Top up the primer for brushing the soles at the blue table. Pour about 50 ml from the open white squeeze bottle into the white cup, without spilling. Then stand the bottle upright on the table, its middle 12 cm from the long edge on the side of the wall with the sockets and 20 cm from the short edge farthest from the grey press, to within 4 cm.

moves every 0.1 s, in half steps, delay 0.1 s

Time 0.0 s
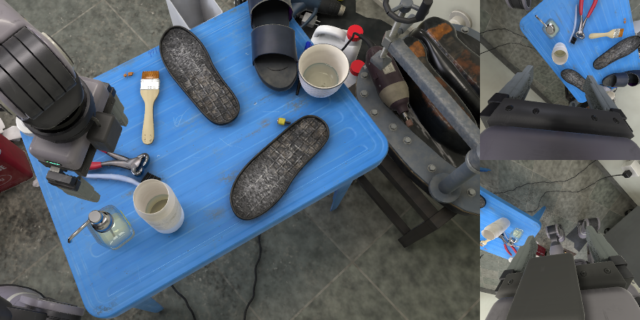C571 R448637212500600500474500403094e416598149 L451645304500600500526500597094e396596351

hold
E490497
E467490
E433481
E400471
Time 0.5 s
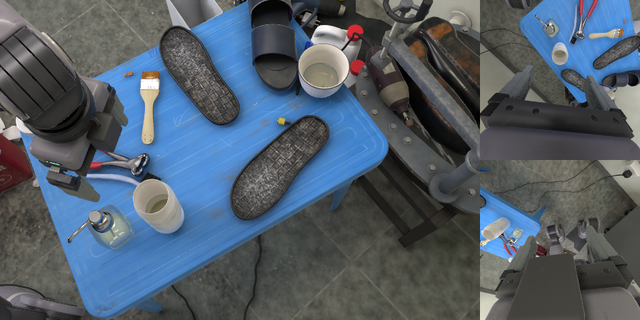C571 R448637212500600500474500403094e416598149 L451645304500600500526500597094e396596351

E376464
E368462
E376464
E400471
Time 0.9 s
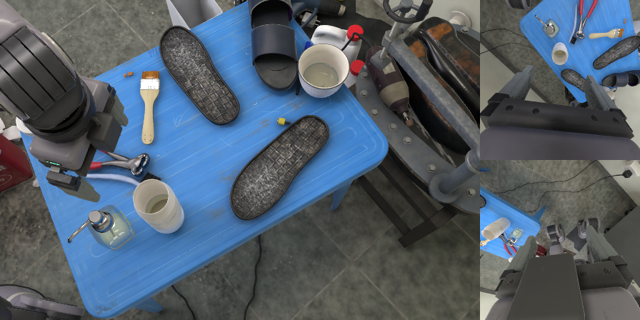C571 R448637212500600500474500403094e416598149 L451645304500600500526500597094e396596351

E435481
hold
hold
hold
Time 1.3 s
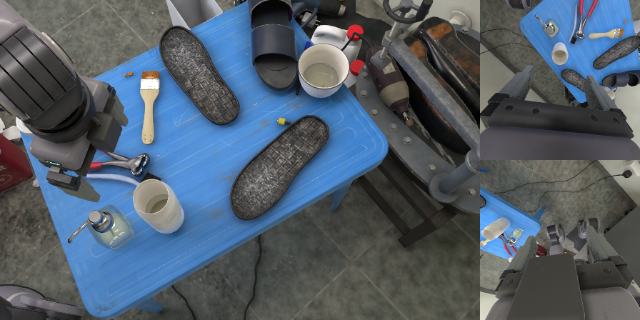C571 R448637212500600500474500403094e416598149 L451645304500600500526500597094e396596351

hold
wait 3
L502500500
L508502499500504496500
L516504499499508492500e498496500
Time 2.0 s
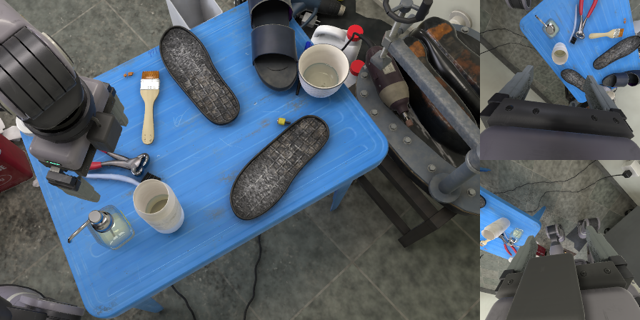C571 R448637212500600500474500403094e416598149 L451645304501600500526500596094e397596351

L524504498497514486500e494492500
L536504499497520482500e494490500
L546504497500526476500e496492500
L554502498502530470500e494490500
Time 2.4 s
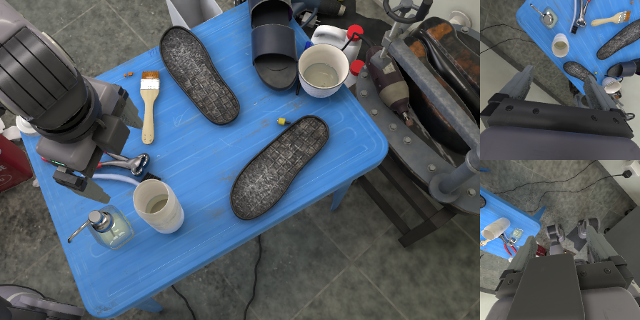C571 R448637212500600500474500403094e416598149 L459646304514599497540497592094e396594351

L560498498503536466500e492488499
L566494499507542462500e492488499
L572488499511548457500e490486499
L572482499516552453500e486482499
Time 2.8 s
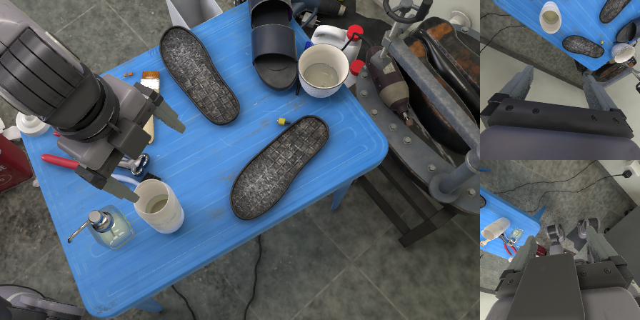C571 R448637212500600500474500403094e416598149 L472645303539592494562479575094e394592351

L572474499520558449500e484484499
L570468499528562446500e482484501
L564460499534564442500e482484499
L554456498541564441500e480482499
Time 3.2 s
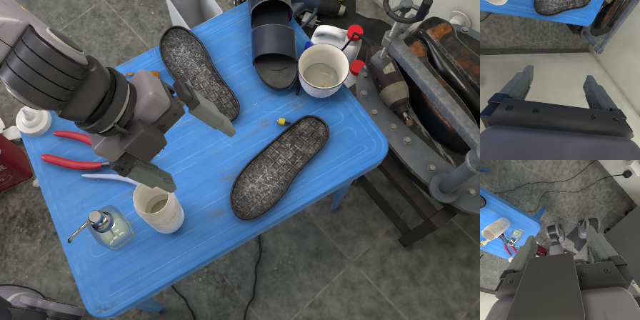C571 R448637212500600500474500403094e416598149 L487639303567573486572441536094e391589351

L544454499547564441500
L532454498553566440500
L518460499559564440500
L504464502563562440500e472490500
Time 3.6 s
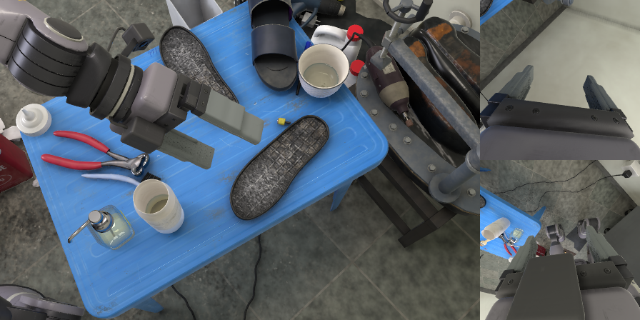C571 R448637212500600500474500403094e416598149 L494630303582551474548414485094e387584350

L490474503562560442500
L474484502562560444500
L460498501562558450500e468492500
L448508502560556452500e470492498
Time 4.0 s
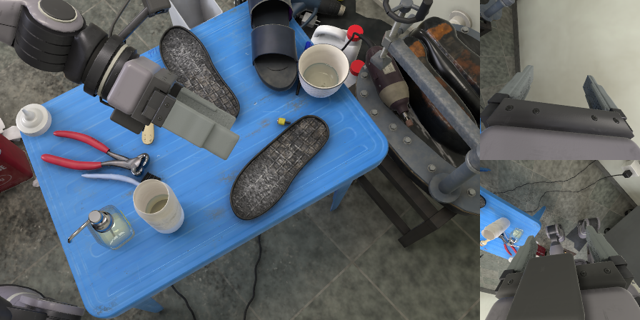C571 R448637212500600500474500403094e416598149 L491626303583532455494424435094e380583350

L440518502555554456500
L432524501549552462500
L428528501543550467500
L426530502538546469500
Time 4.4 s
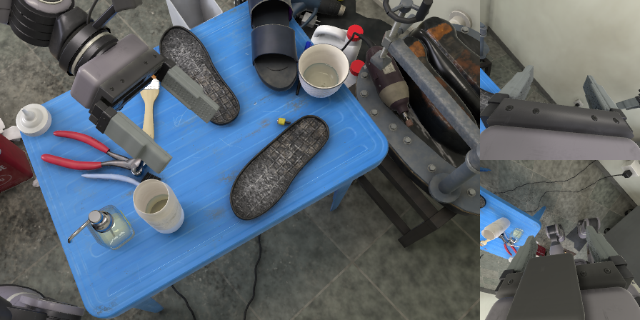C571 R448637212500600500474500403094e416598149 L477630304571529436447462424094e373582350

L430530503530542474500
L434528503524538480500
L440526504519532483500
L450522502515526487500
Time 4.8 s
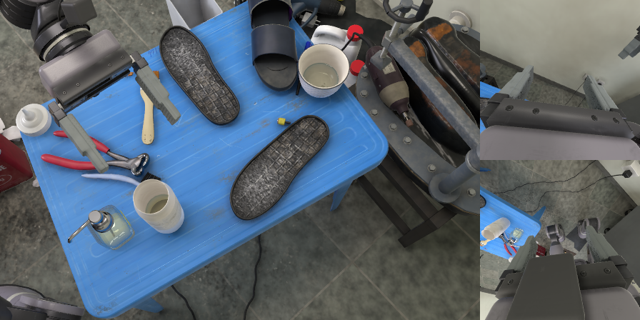C571 R448637212500600500474500403094e416598149 L462636305556532423421490439094e369582350

L460516503511522491500
L474512502509514493500
L486506501504508496500
hold
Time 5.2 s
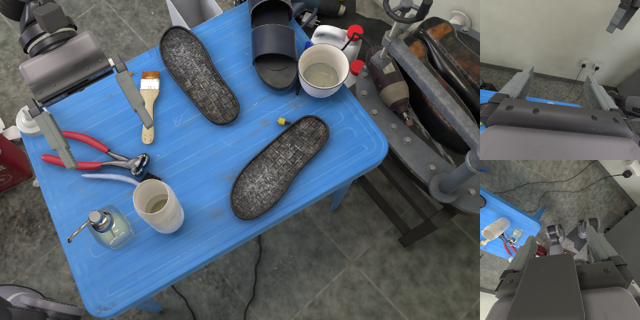C571 R448637212500600500474500403094e416598149 L454639305548534419414500449094e367582349

hold
hold
R500502500
R500508500e500508500 L500508500e496514502
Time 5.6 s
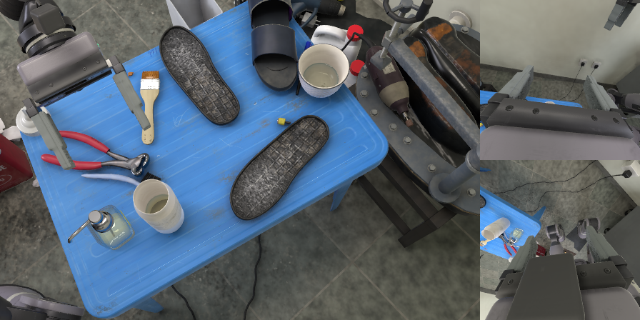C571 R448638212500600500474500403094e416598149 L454639305547535419413500450094e367582349

R500522500e500522500 L500522500e496526502
R500534500e500534500 L500536500e498536500
R500544500e500544500 L502546500e502544500
R500554500e500550498 L502554500e502550502
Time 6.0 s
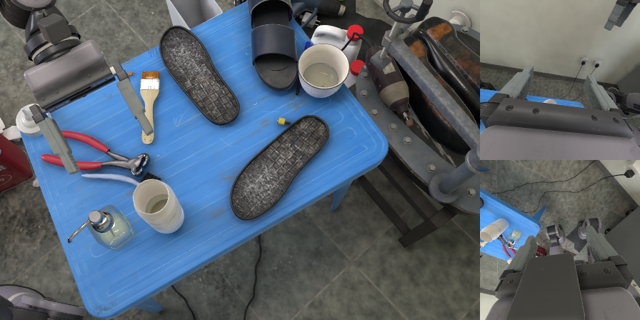C571 R448644212500600500474500403094e416605149 L454647305547535419413500450094e367590350

R500556500e500552498 L500556500e502550502
R500548500e500548500 L500548500e500546500
R500546500e500546500 L500546500e498546500
R500546500e500546500 L500546500e498546500
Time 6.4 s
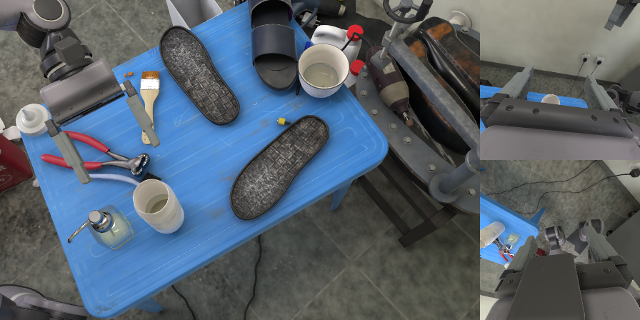C571 R448655212500600500474500403094e416615149 L454658305547535419413500450094e368600350

R500546500e500546500 L500544500e498544500
R500546500e500546500 L500544500e500544500
R500544500e500542500 L500544500e500542500
R500542500e500542500 L500544500e498542500
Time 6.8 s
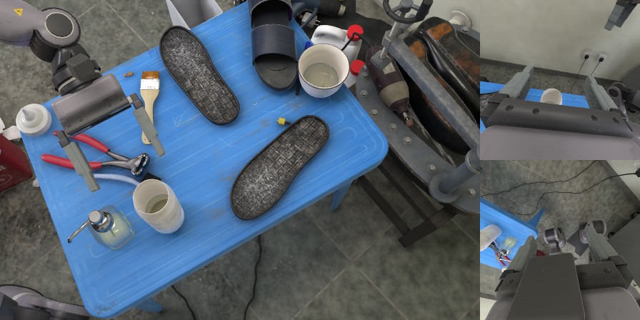C571 R448667212500600500474500403094e416625149 L454669305547535419413500450094e368610350

R500542500e500542500 L500542500e498542500
R500540500e500542500 L500540500e498540500
R500534500e500538502 L500534500e496538498
R500522500e500528502 L500522500e494528498
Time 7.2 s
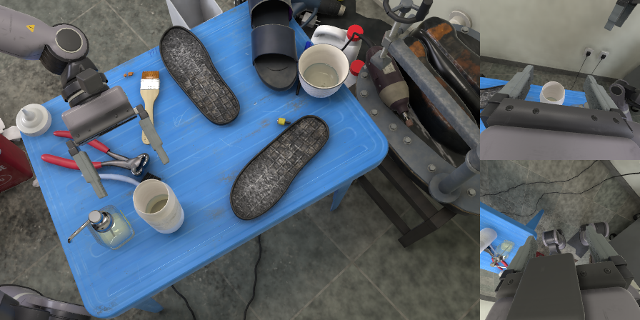C571 R448674212500600500474500403094e416634149 L454676305547535419413500450094e367619350

hold
hold
hold
hold
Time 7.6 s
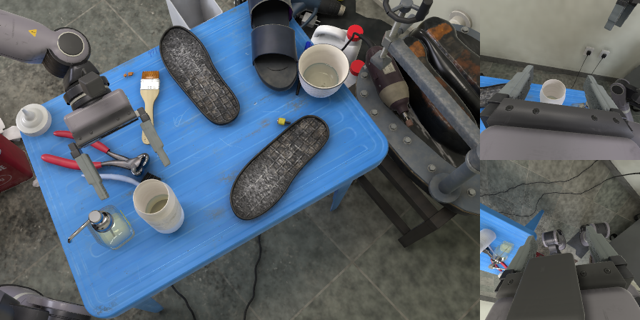C571 R448675212500600500474500403094e416635149 L454677305547535419413500450094e367620350

L500502500
L500506498
L505522492
L509542487
L513568481
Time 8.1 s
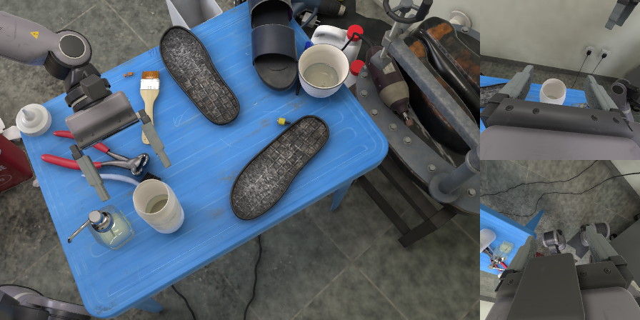C571 R448675212500600500474500403094e416635149 L455681304547535418413500450094e369623351

L520588477
L522596476
L520594479
L509580487
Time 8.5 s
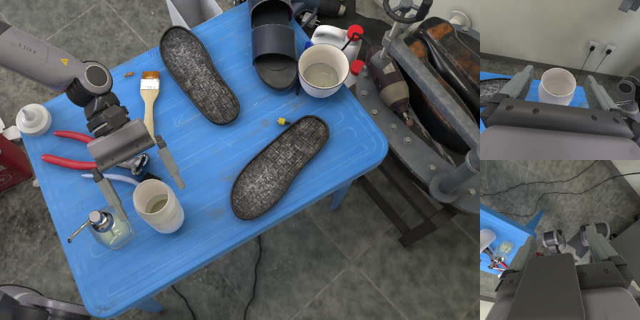C571 R448675212500600500474500403094e416635149 L459700299546534418413500451094e380634354

L502562494
L498544498
L498530498
L498514498
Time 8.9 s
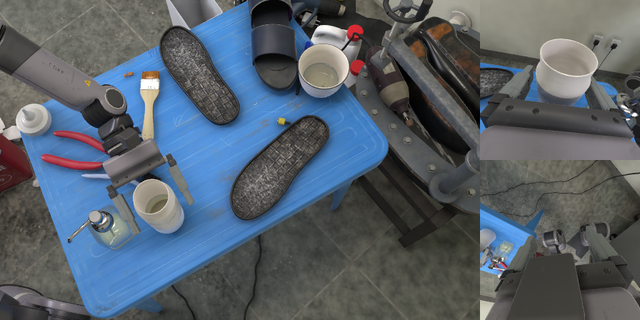C571 R448675212500600500474500403094e416635149 L459710298547534418413500450094e385640354

hold
hold
L500500502500500500496
hold
L500500500500500500496
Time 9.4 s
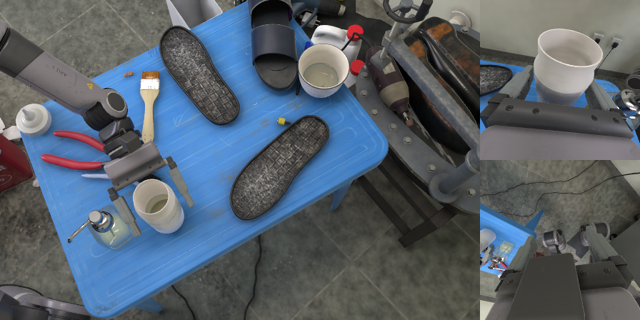C571 R448675212500600500474500403094e416635149 L459711298547534418413500450094e386640354

hold
L500500500500500500496
hold
L500500500500500500496
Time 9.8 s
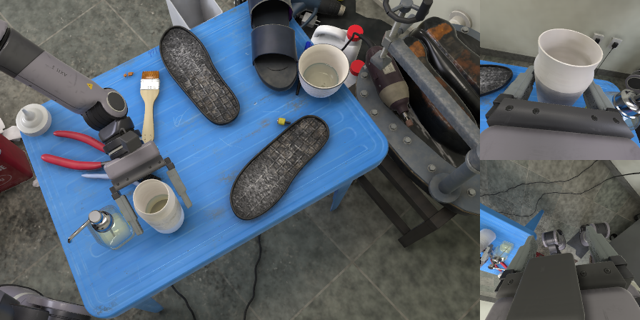C571 R448675212500600500474500403094e416635149 L459711298547534418413500450086e386640354

hold
L500500500500500500496
hold
L500500500500500500496
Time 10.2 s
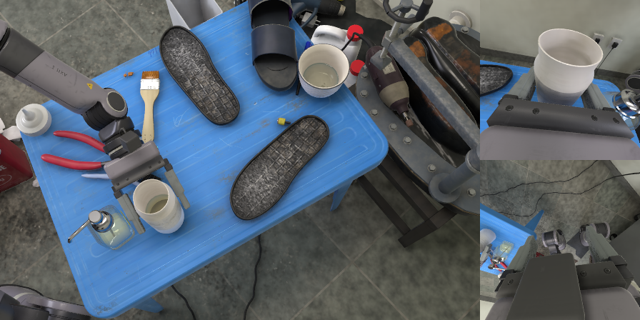C571 R448675212500600500474500403094e416635149 L459711298547534418413500450078e386640354

hold
L500500500500500500496
hold
L500500500500500500496
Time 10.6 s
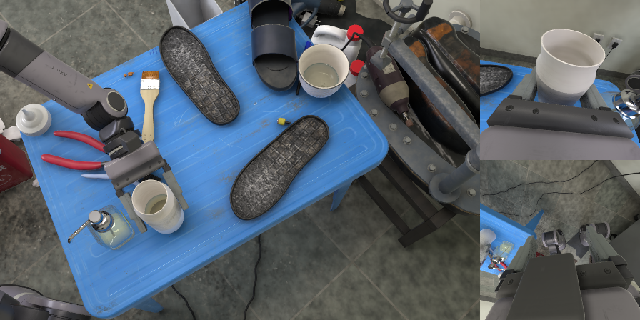C571 R448675212500600500474500403094e416635149 L459711298547534418413500450070e386640354

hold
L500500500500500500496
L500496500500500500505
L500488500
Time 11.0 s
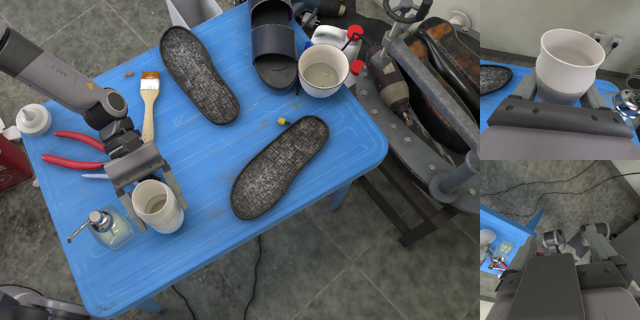C571 R448675212500600500474500403094e416635149 L459711298547534418413500450070e386640354

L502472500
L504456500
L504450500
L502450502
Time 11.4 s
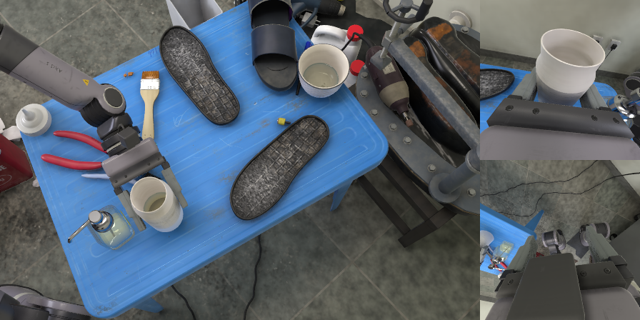C571 R448675212500600500474500403094e416635149 L460704298547535419413500450071e382636354

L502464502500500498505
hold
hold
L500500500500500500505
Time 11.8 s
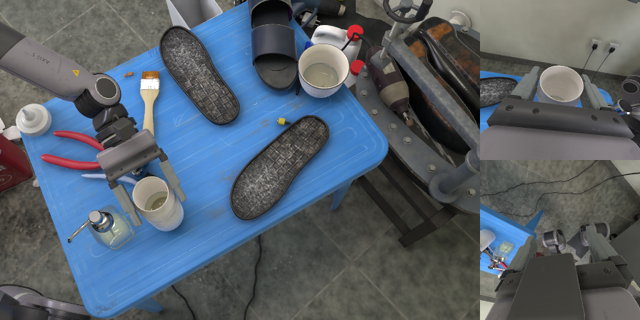C571 R448675212500600500474500403094e416635149 L460699298547534419413501450072e380634354

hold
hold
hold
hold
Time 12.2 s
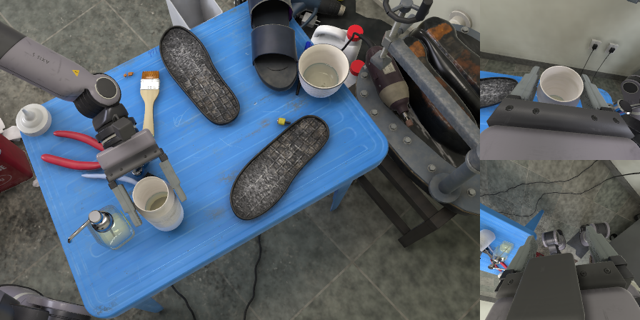C571 R448675212500600500474500403094e416635149 L460698298547535419413501450071e380634354

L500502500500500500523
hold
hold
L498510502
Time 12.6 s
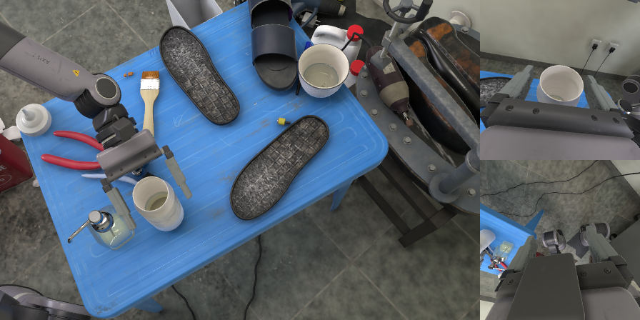C571 R448675212500600500474500403094e416635149 L460699298547535419413501450094e380634354

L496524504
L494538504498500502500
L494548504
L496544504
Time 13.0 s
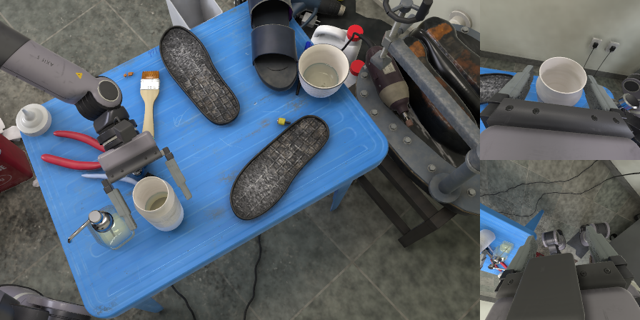C571 R448675212500600500474500403094e416635149 L459705299547534418413500450094e383637354

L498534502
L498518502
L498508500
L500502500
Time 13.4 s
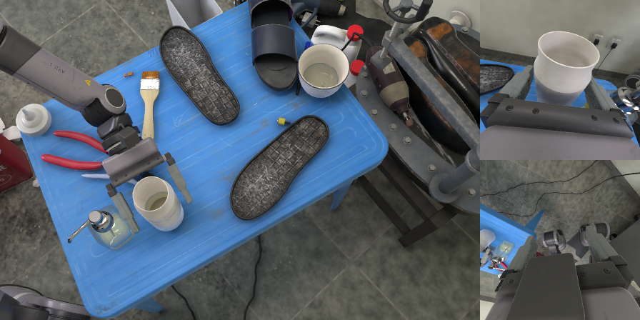C571 R448675212500600500474500403094e416635149 L459711299547534418413500450094e385639354

hold
L500500500502498500496
hold
L500498500500500500496
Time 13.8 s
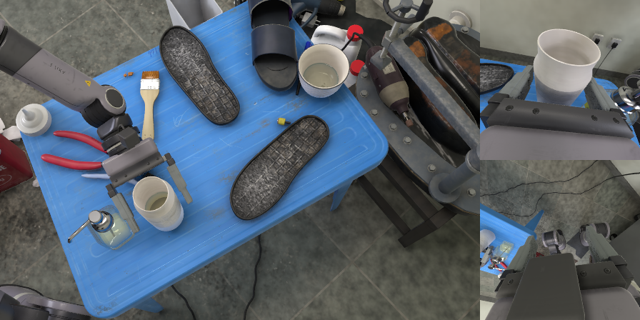C571 R448675212500600500474500403094e416635149 L459711299547535419414500450094e385639354

L500500500498500500496
L500500500500500500496
L500500500500500500496
L500500500500500500496
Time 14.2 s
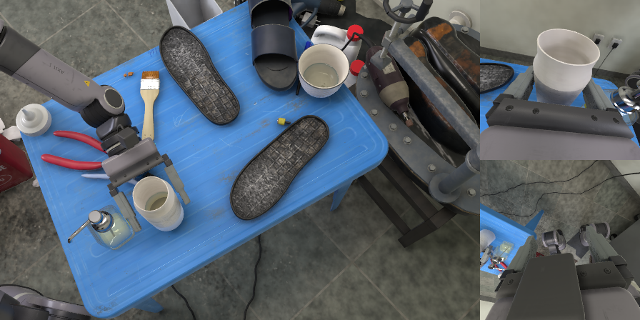C571 R448675212500600500474500403094e416635149 L459711299547535419414500450084e385639354

L500500500500500500496
L500500500500500500496
L500500500500500500496
L500500500500500500496
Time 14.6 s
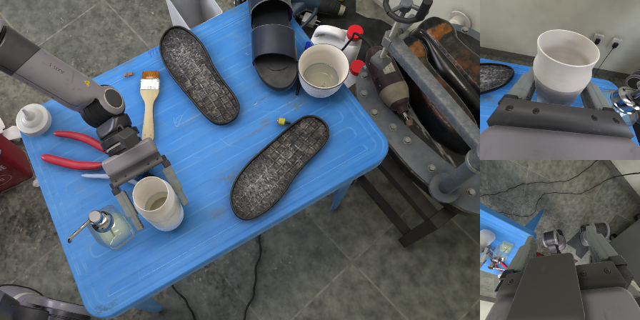C571 R448675212500600500474500403094e416635149 L459711299547534419414500450076e385639354

L500500500500500500496
L500500500500500500496
L500500500500500500496
L500500500500500500496
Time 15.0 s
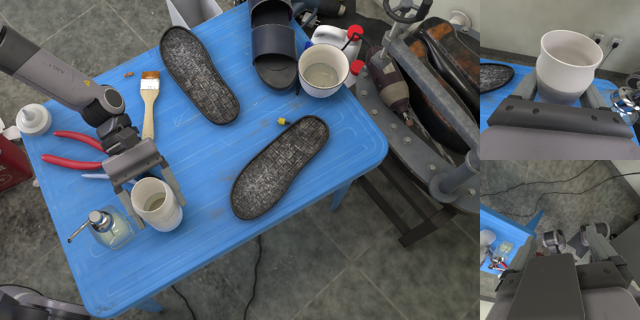C571 R448675212500600500474500403094e416635149 L459711299547534419414500450070e385639354

hold
L500500500500500500496
L500496500500500500505
L498488498
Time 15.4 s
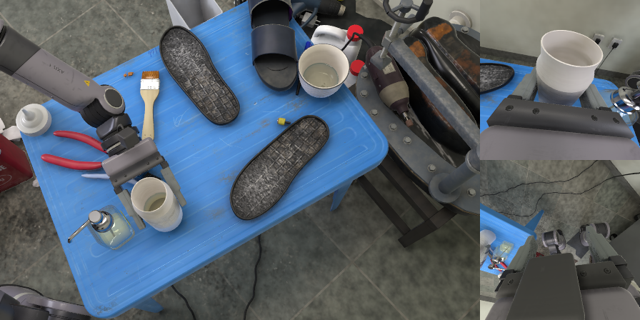C571 R448675212500600500474500403094e416635149 L459711299547535419414500450070e385639354

L498472498
L498458498
L500452502
L500452500
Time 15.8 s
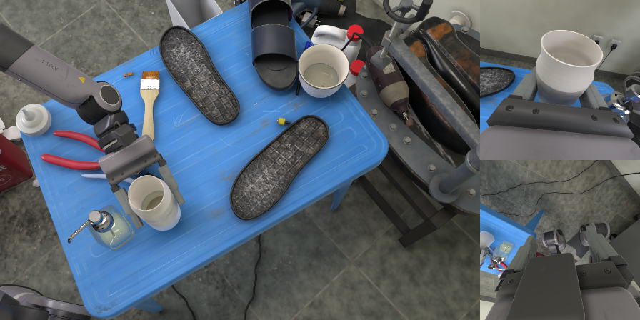C571 R448675212500600500474500403094e416635149 L458703299547535419414500450070e381635354

L500464500
hold
hold
L500498500
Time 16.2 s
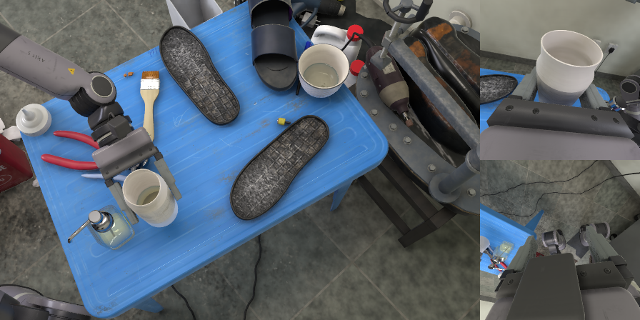C571 R448675212500600500474500403094e416635149 L458699299547535419414500450070e378633354

L504486502
L508472505500498500500
L521452512500490500500
L539440519500482500500
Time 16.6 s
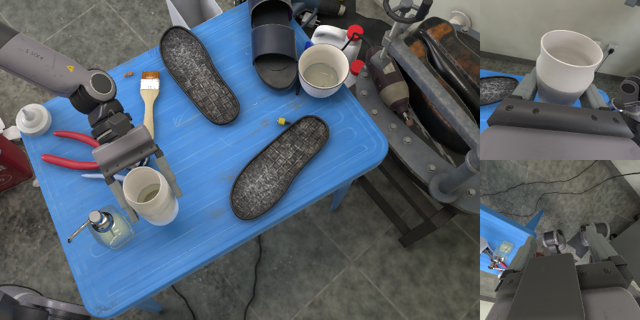C571 R448675212500600500474500403094e416635149 L460693300549535420415500447070e377631354

L560444533500474500500
L573462540500468500500
L579476542500464498500
L577484540500464498500
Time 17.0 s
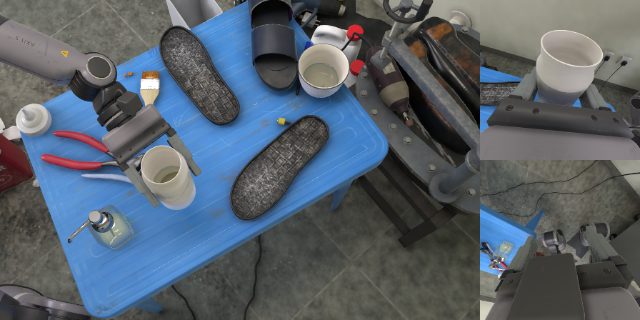C571 R448675212500600500474500403094e416635149 L473685307563535431426500433070e377630353

L577492544500462500500
L577498548498462500500
L579500548498464500500
L579502546496464502500
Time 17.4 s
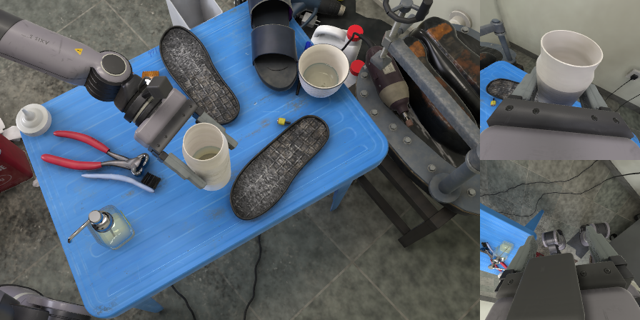C571 R448675212500600500474500403094e416635149 L491683317581534452449499414070e382634354

L575502544494464504500
L571504541490464503500
L571502541488464503500
L573500542488464503500
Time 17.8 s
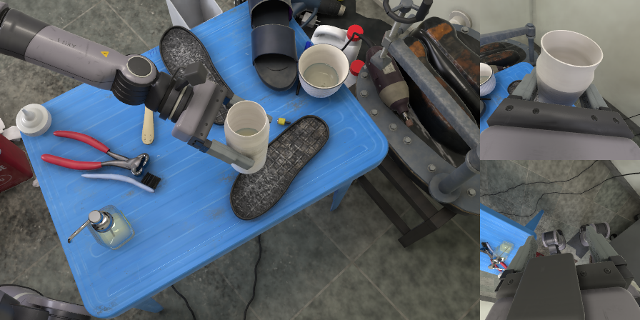C571 R448675212500600500474500403094e416635149 L505684325589534470470493405070e391641354

L571500543486466503500
L569500543484466503500
L567498543482466503500e545556485
Re502504502 L563498539480468501500e541572483
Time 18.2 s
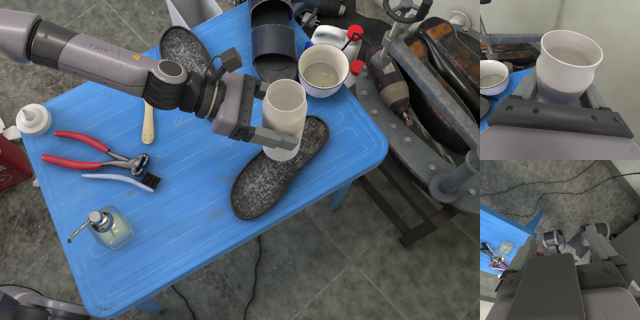C571 R448675212500600500474500403094e416635149 L522684335594534491498480402070e400649351

L561498537478470498500
L561502543476468498500
L562498535476470496500
L558490530476472494500
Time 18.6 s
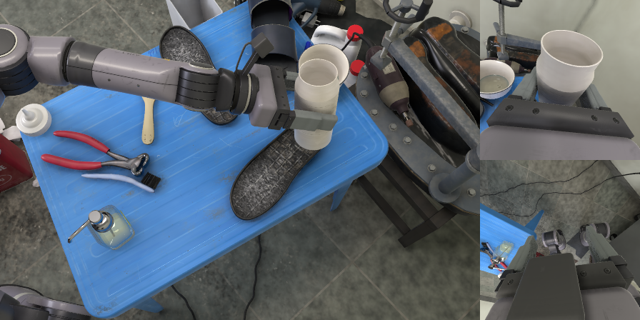C571 R448675212500600500474500403094e416636149 L533684342594533504516466407070e410664345

L554494530475472492500
L550496532475474490500
L546496528477476490500
L540494525479480490500
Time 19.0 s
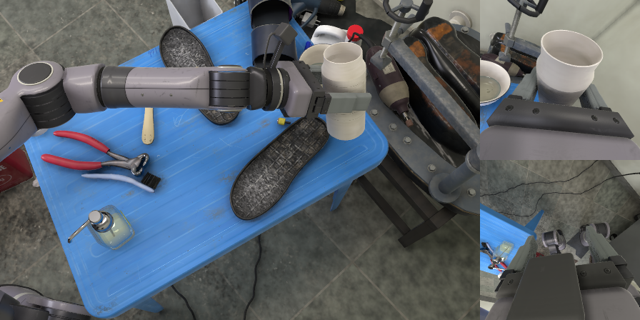C571 R448675212500600500474500403094e416636149 L545683350594529518532446422070e421671335

L531496516484486493500
L521496508488490493500
L510498501
hold
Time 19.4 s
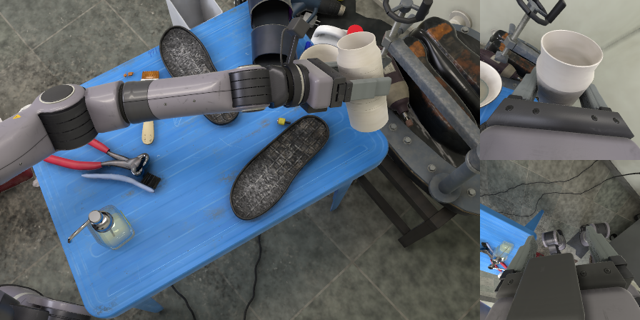C571 R448675212500600500474500403094e416636149 L550683352593528523536439430070e427672329

R500500500 L500498500
hold
hold
hold
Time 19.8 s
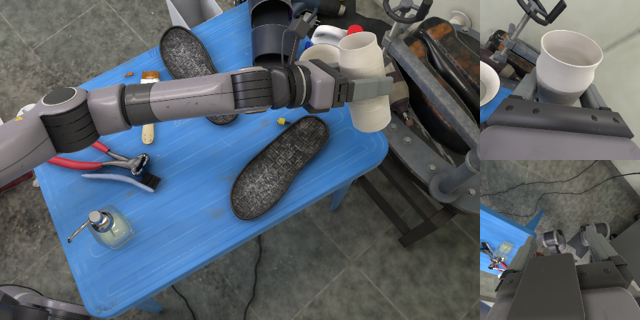C571 R448675212500600500474500403094e416636149 L550683352593527523536439430070e427672329

L500512502490496497500
L500526504480492497500
L500538506474490498500
L499538508472488498500
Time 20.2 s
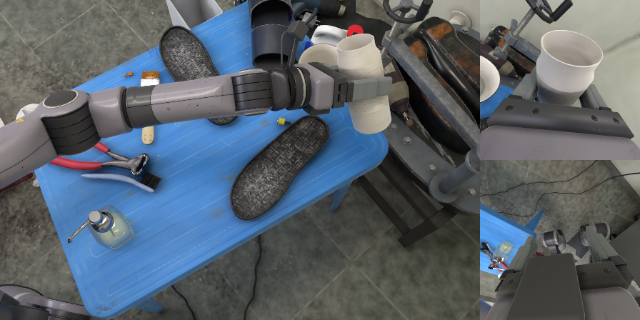C571 R448675212500600500474500403094e416636149 L550687353593529524538430439070e427674328

L497540508470488498500
L495540508470490498500
L495540508468490498500
L497538508468490500500
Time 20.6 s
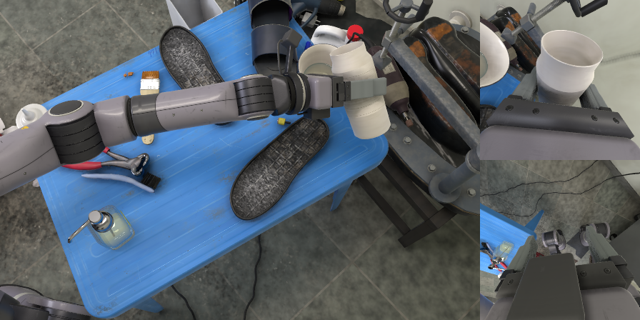C571 R448675212500600500474500403094e416636149 L549696355591533525541418459070e428677325

L498536506468492500500
L498532504470492500500
L498528504470494500500
L498522502470494500500
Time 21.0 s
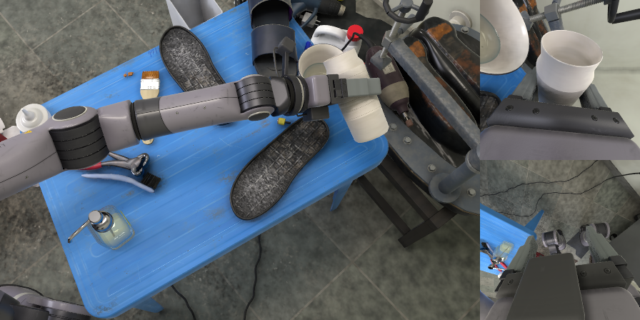C571 R448675212500600500474500403094e416636149 L549703355590538522542412479070e430677323

L496512502474496498500
L498502500480498497500
L498496502486500495500
L500492502488500495500
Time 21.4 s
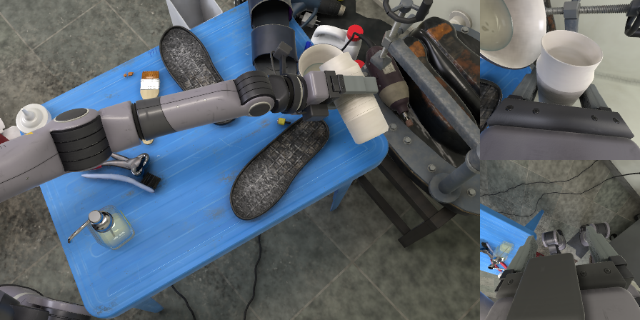C571 R448675212500600500474500403094e416636149 L548705356590540518541409495070e430677323

L500492502490500495500
L500492500492500495500
L498494500494500496500
L498494500496500498500
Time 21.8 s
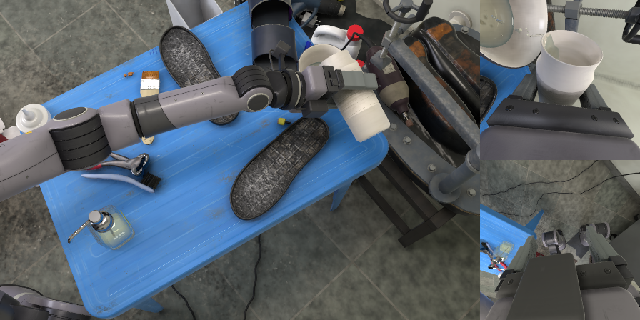C571 R448675212500600500474500403094e416636149 L548704356591538515538408501070e430677323

L498494500496500498500
L500494500494500498500
L500494500494500498500
L500496498496500498500
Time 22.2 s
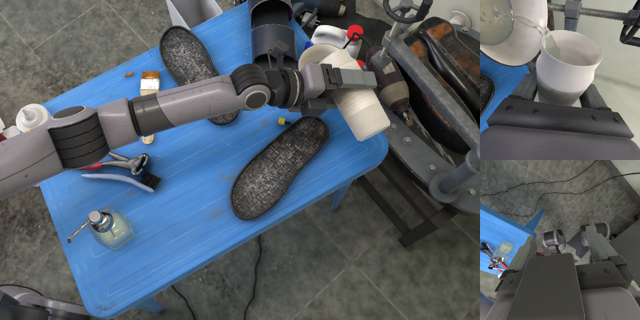C571 R448675212500600500474500403094e416636149 L548703356592537514536407505070e429677324

L500498500498500498500
L500498500498500498500
L500496500496500498500
L498498502
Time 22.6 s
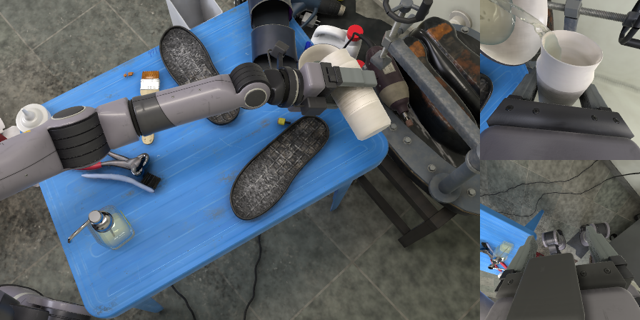C571 R448675212500600500474500403094e416636149 L548702356593536513535407507070e429677324

hold
L500500500502500500500
L500504498508500505500
L500512498516500507500
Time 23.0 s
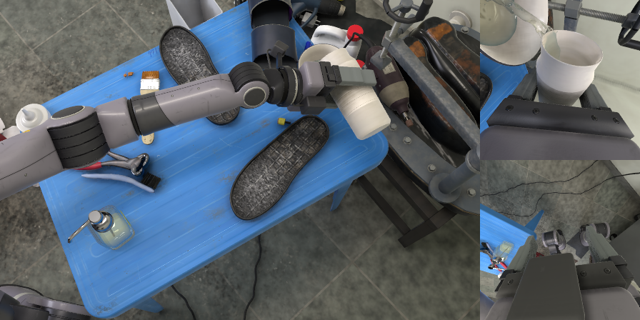C571 R448675212500600500474500403094e416636149 L548703356592537514536407505070e429677324

L502516498521500510500
L502516498525500512500
L502502498527502508500
L502486498530504502500
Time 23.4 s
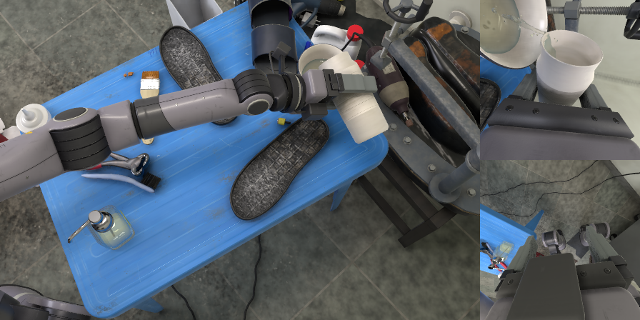C571 R448675212500600500474500403094e416636149 L548706356590540519542410491070e430677323

L502472496532506500500
L502466494532508500500
L504464494532508500500
L504464496532508500500
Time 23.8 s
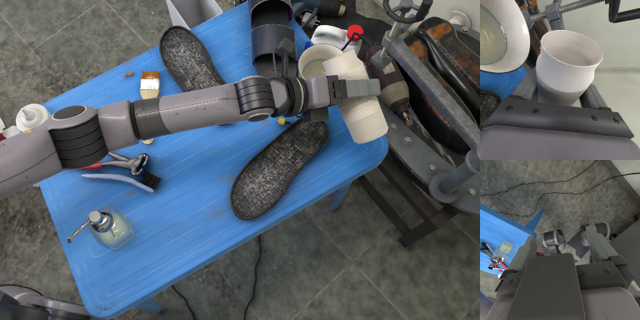C571 R448675212500600500474500403094e416636149 L549699355591535524542416465070e429677325

L504460496532510500500
L504456496530512500500
L504454496530512500500
L502454496530512502500
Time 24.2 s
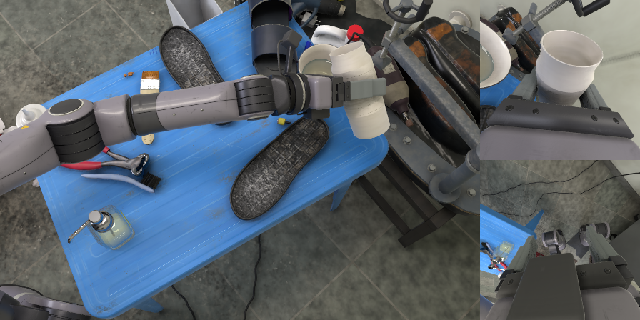C571 R448675212500600500474500403094e416636149 L550690354592529525538427443070e428674327

L502460496528510502500
L500466498522508502500
L500480498512506501500
hold
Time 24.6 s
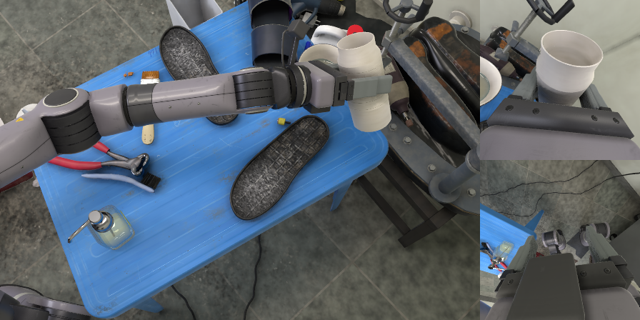C571 R448675212500600500474500403094e416636149 L550683354593527524536438431070e427671330

hold
hold
hold
hold
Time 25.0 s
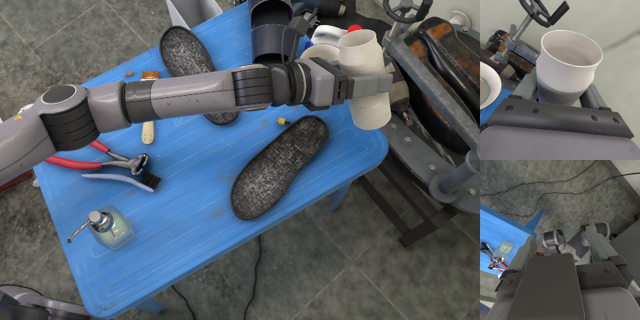C571 R448675212500600500474500403094e416636149 L550683353593527523535438430070e427671330

hold
hold
L500498500
hold
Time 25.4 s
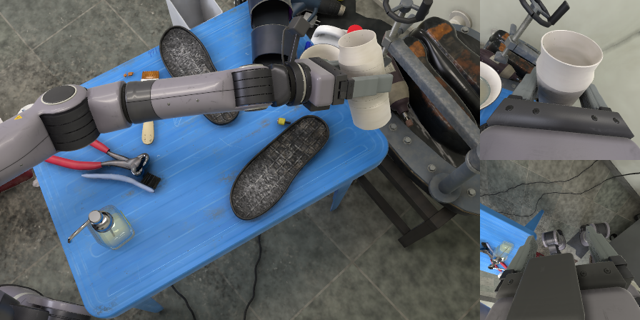C571 R448675212500600500474500403094e416636149 L550683353593527523535438430070e427671330

hold
hold
L494498496504502500500
L485498491508506503500
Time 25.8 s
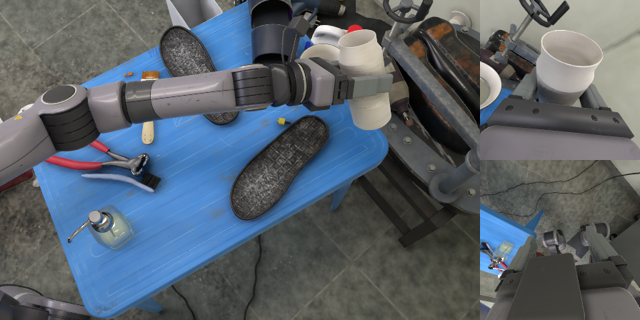C571 R448675212500600500474500403094e416636149 L549683353593527523535439429070e426671330

L473498484514512505500e470504528
L466498477519518507500
L458498473523522510500
L450498470525524510500
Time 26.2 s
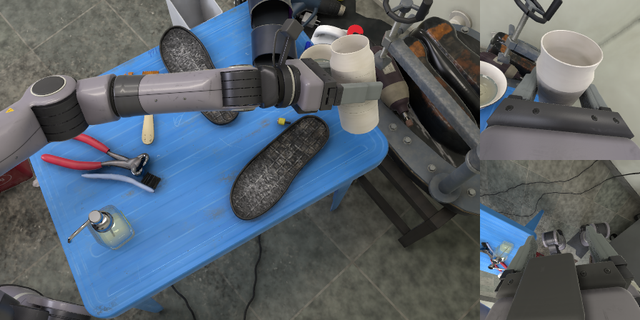C571 R448675212500600500474500403094e416636149 L544683350594529517530449420070e418670338

L446502466525528508500
L444502466524530506500
L442502466524530504500
L441502463524530504500
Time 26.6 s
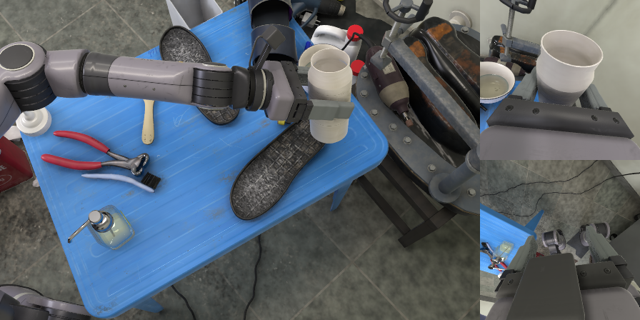C571 R448675212500600500474500403094e416636149 L531683342595532502513468406070e407660348

L443504462522530502500
L443504460520532499500
L439502455518534499500
L437500455518534499500
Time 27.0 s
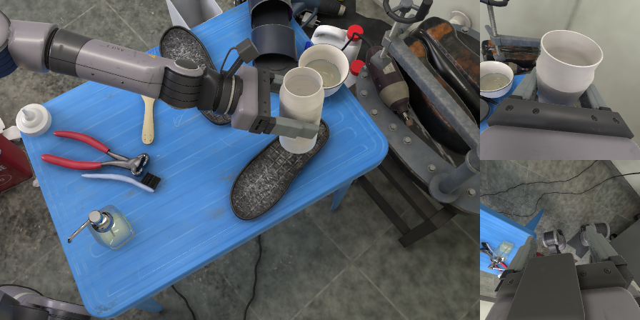C571 R448675212500600500474500403094e416636149 L520684334594533488494481402070e399646352

L433500459516534497500
L431500461514534497500
L429500463512534497500e455474507
L425500460510536497500
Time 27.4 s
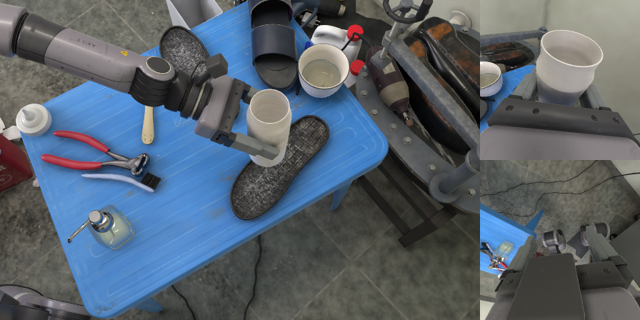C571 R448675212500600500474500403094e416636149 L504684325588534467467494406070e390638354

L425500456508536497500
L423498452506538496500
L425496454504538496500
L425496456502538498500
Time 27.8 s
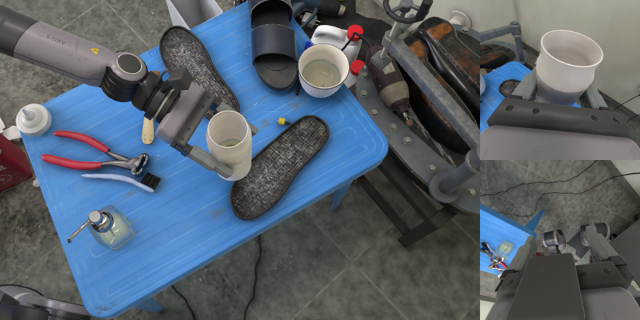C571 R448675212500600500474500403094e416636149 L488684315577534446443500418070e382633354

L427498458500538500500
L427504456500538500500
L427512456500538500500
L425522456500536500500
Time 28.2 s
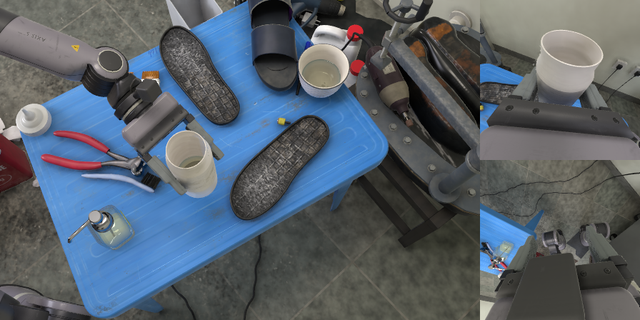C571 R448675212500600500474500403094e416636149 L472685306560534428423500436070e378629353

L429542461500534500500
L438562467500530500500
L459574481500520500500
L478576494500510500500
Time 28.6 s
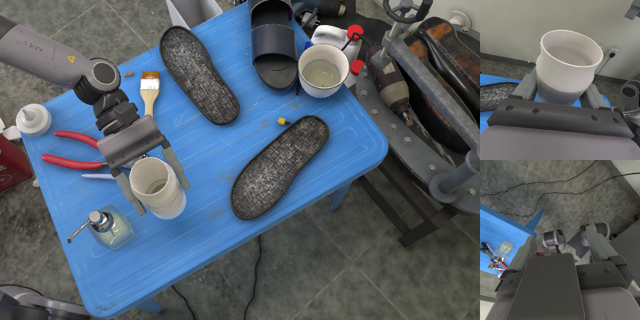C571 R448675212500600500474500403094e416636149 L460694300545534417412500452070e380632354

L490566499
L496550500
L498536500
L500526498
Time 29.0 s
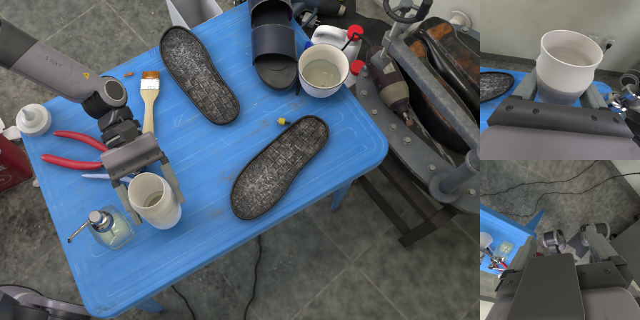C571 R448675212500600500474500403094e416636149 L458708299543534416411500454070e385638354

L500518498
L500512500
L498506502
L498502500
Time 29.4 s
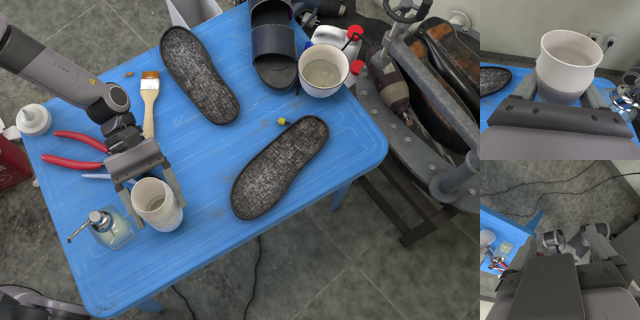C571 R448675212500600500474500403094e416636149 L458711299543534416411500454070e387639354

hold
hold
L500502500500500502517
hold
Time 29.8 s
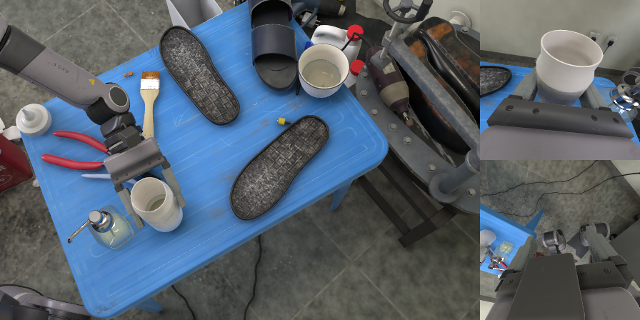C571 R448675212500600500474500403094e416636149 L458711299543534416411500454070e387639354

L500502500500500500500
hold
hold
hold
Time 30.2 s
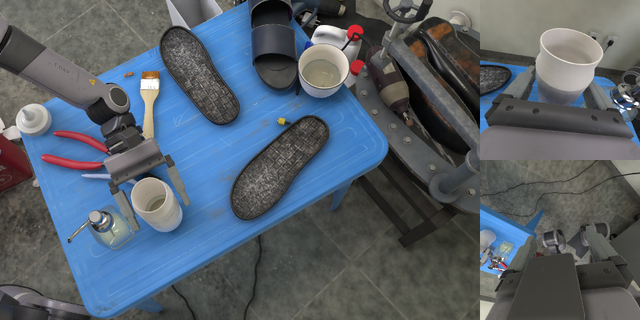C571 R448675212500600500474500403094e416636149 L458711299543534416411500454087e387639354

L502492500
L502482500
L500466506
L493452514
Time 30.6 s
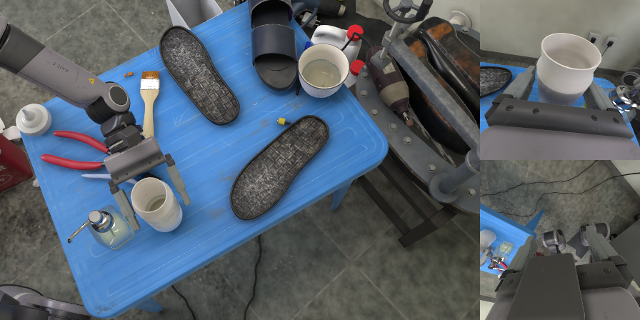C571 R448675212500600500474500403094e416636149 L458707300543534416411500454087e385637354

L489438519
L490424521
L492412523
L492406523
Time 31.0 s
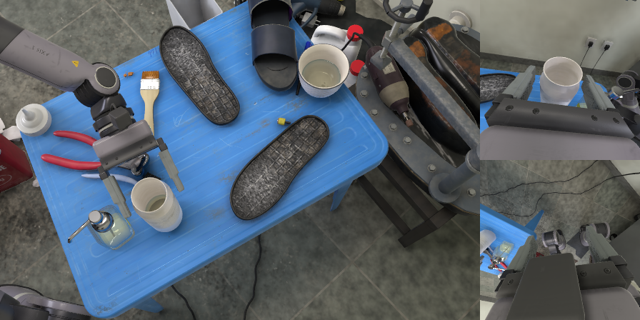C571 R448675212500600500474500403094e416636149 L457694303543534416411500454087e376628353

L492412523500500500507e465452483
L490424521
L491438519
L491454515
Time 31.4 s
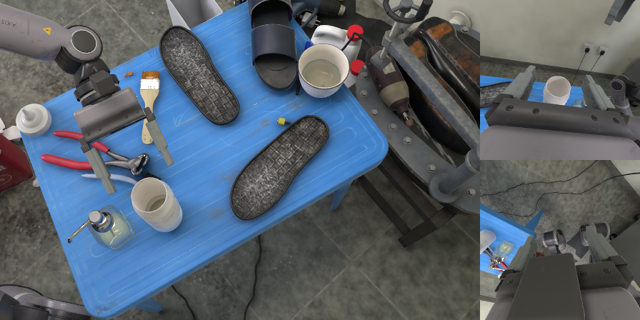C571 R448675212500600500474500403094e416636149 L455676308543535417411500454087e369619350

L493472512
L498488504
hold
hold
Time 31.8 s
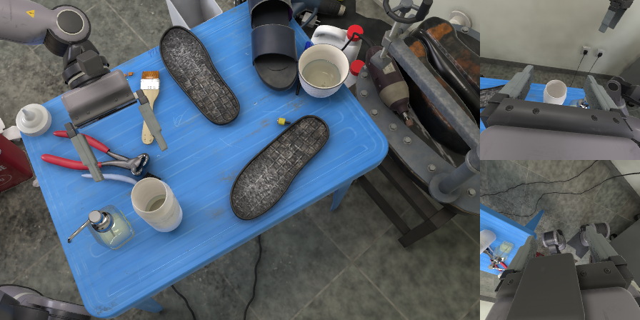C571 R448675212500600500474500403094e416636149 L454671310543535417411500454094e367618349

hold
hold
hold
hold
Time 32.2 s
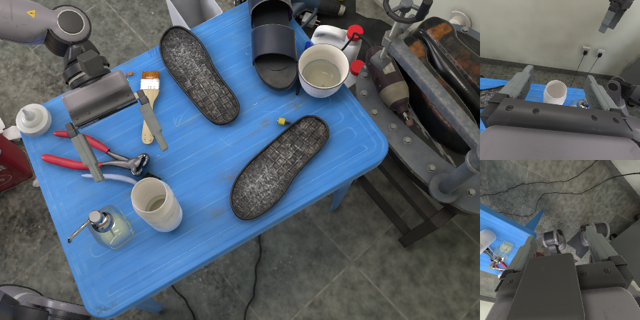C571 R448675212500600500474500403094e416636149 L454671310543535417411500454094e367618349

hold
hold
hold
hold
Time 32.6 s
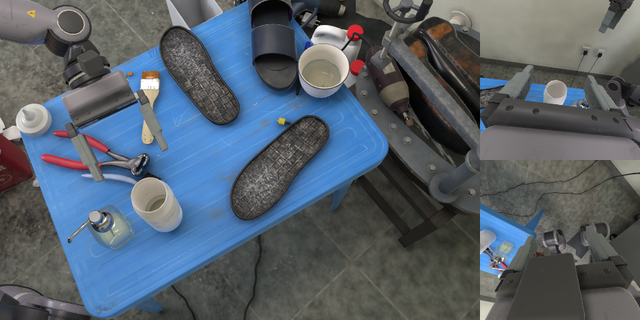C571 R448675212500600500474500403094e416636149 L454671310543535417411500454094e367618349

hold
hold
hold
hold
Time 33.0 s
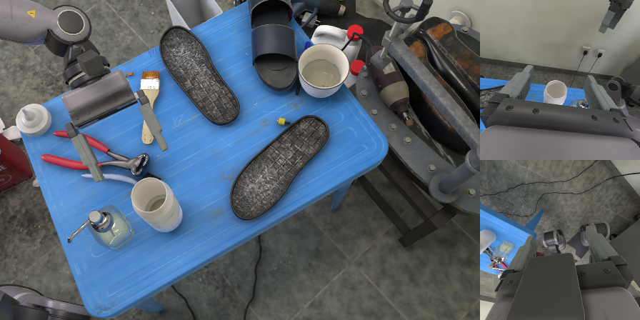C571 R448675212500600500474500403094e416636149 L454671310543535417411500454094e367618349

hold
hold
hold
hold
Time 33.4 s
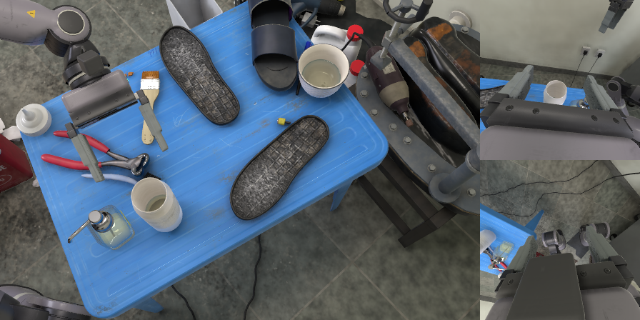C571 R448675212500600500474500403094e416636149 L454671310543535417411500454094e367618349

done
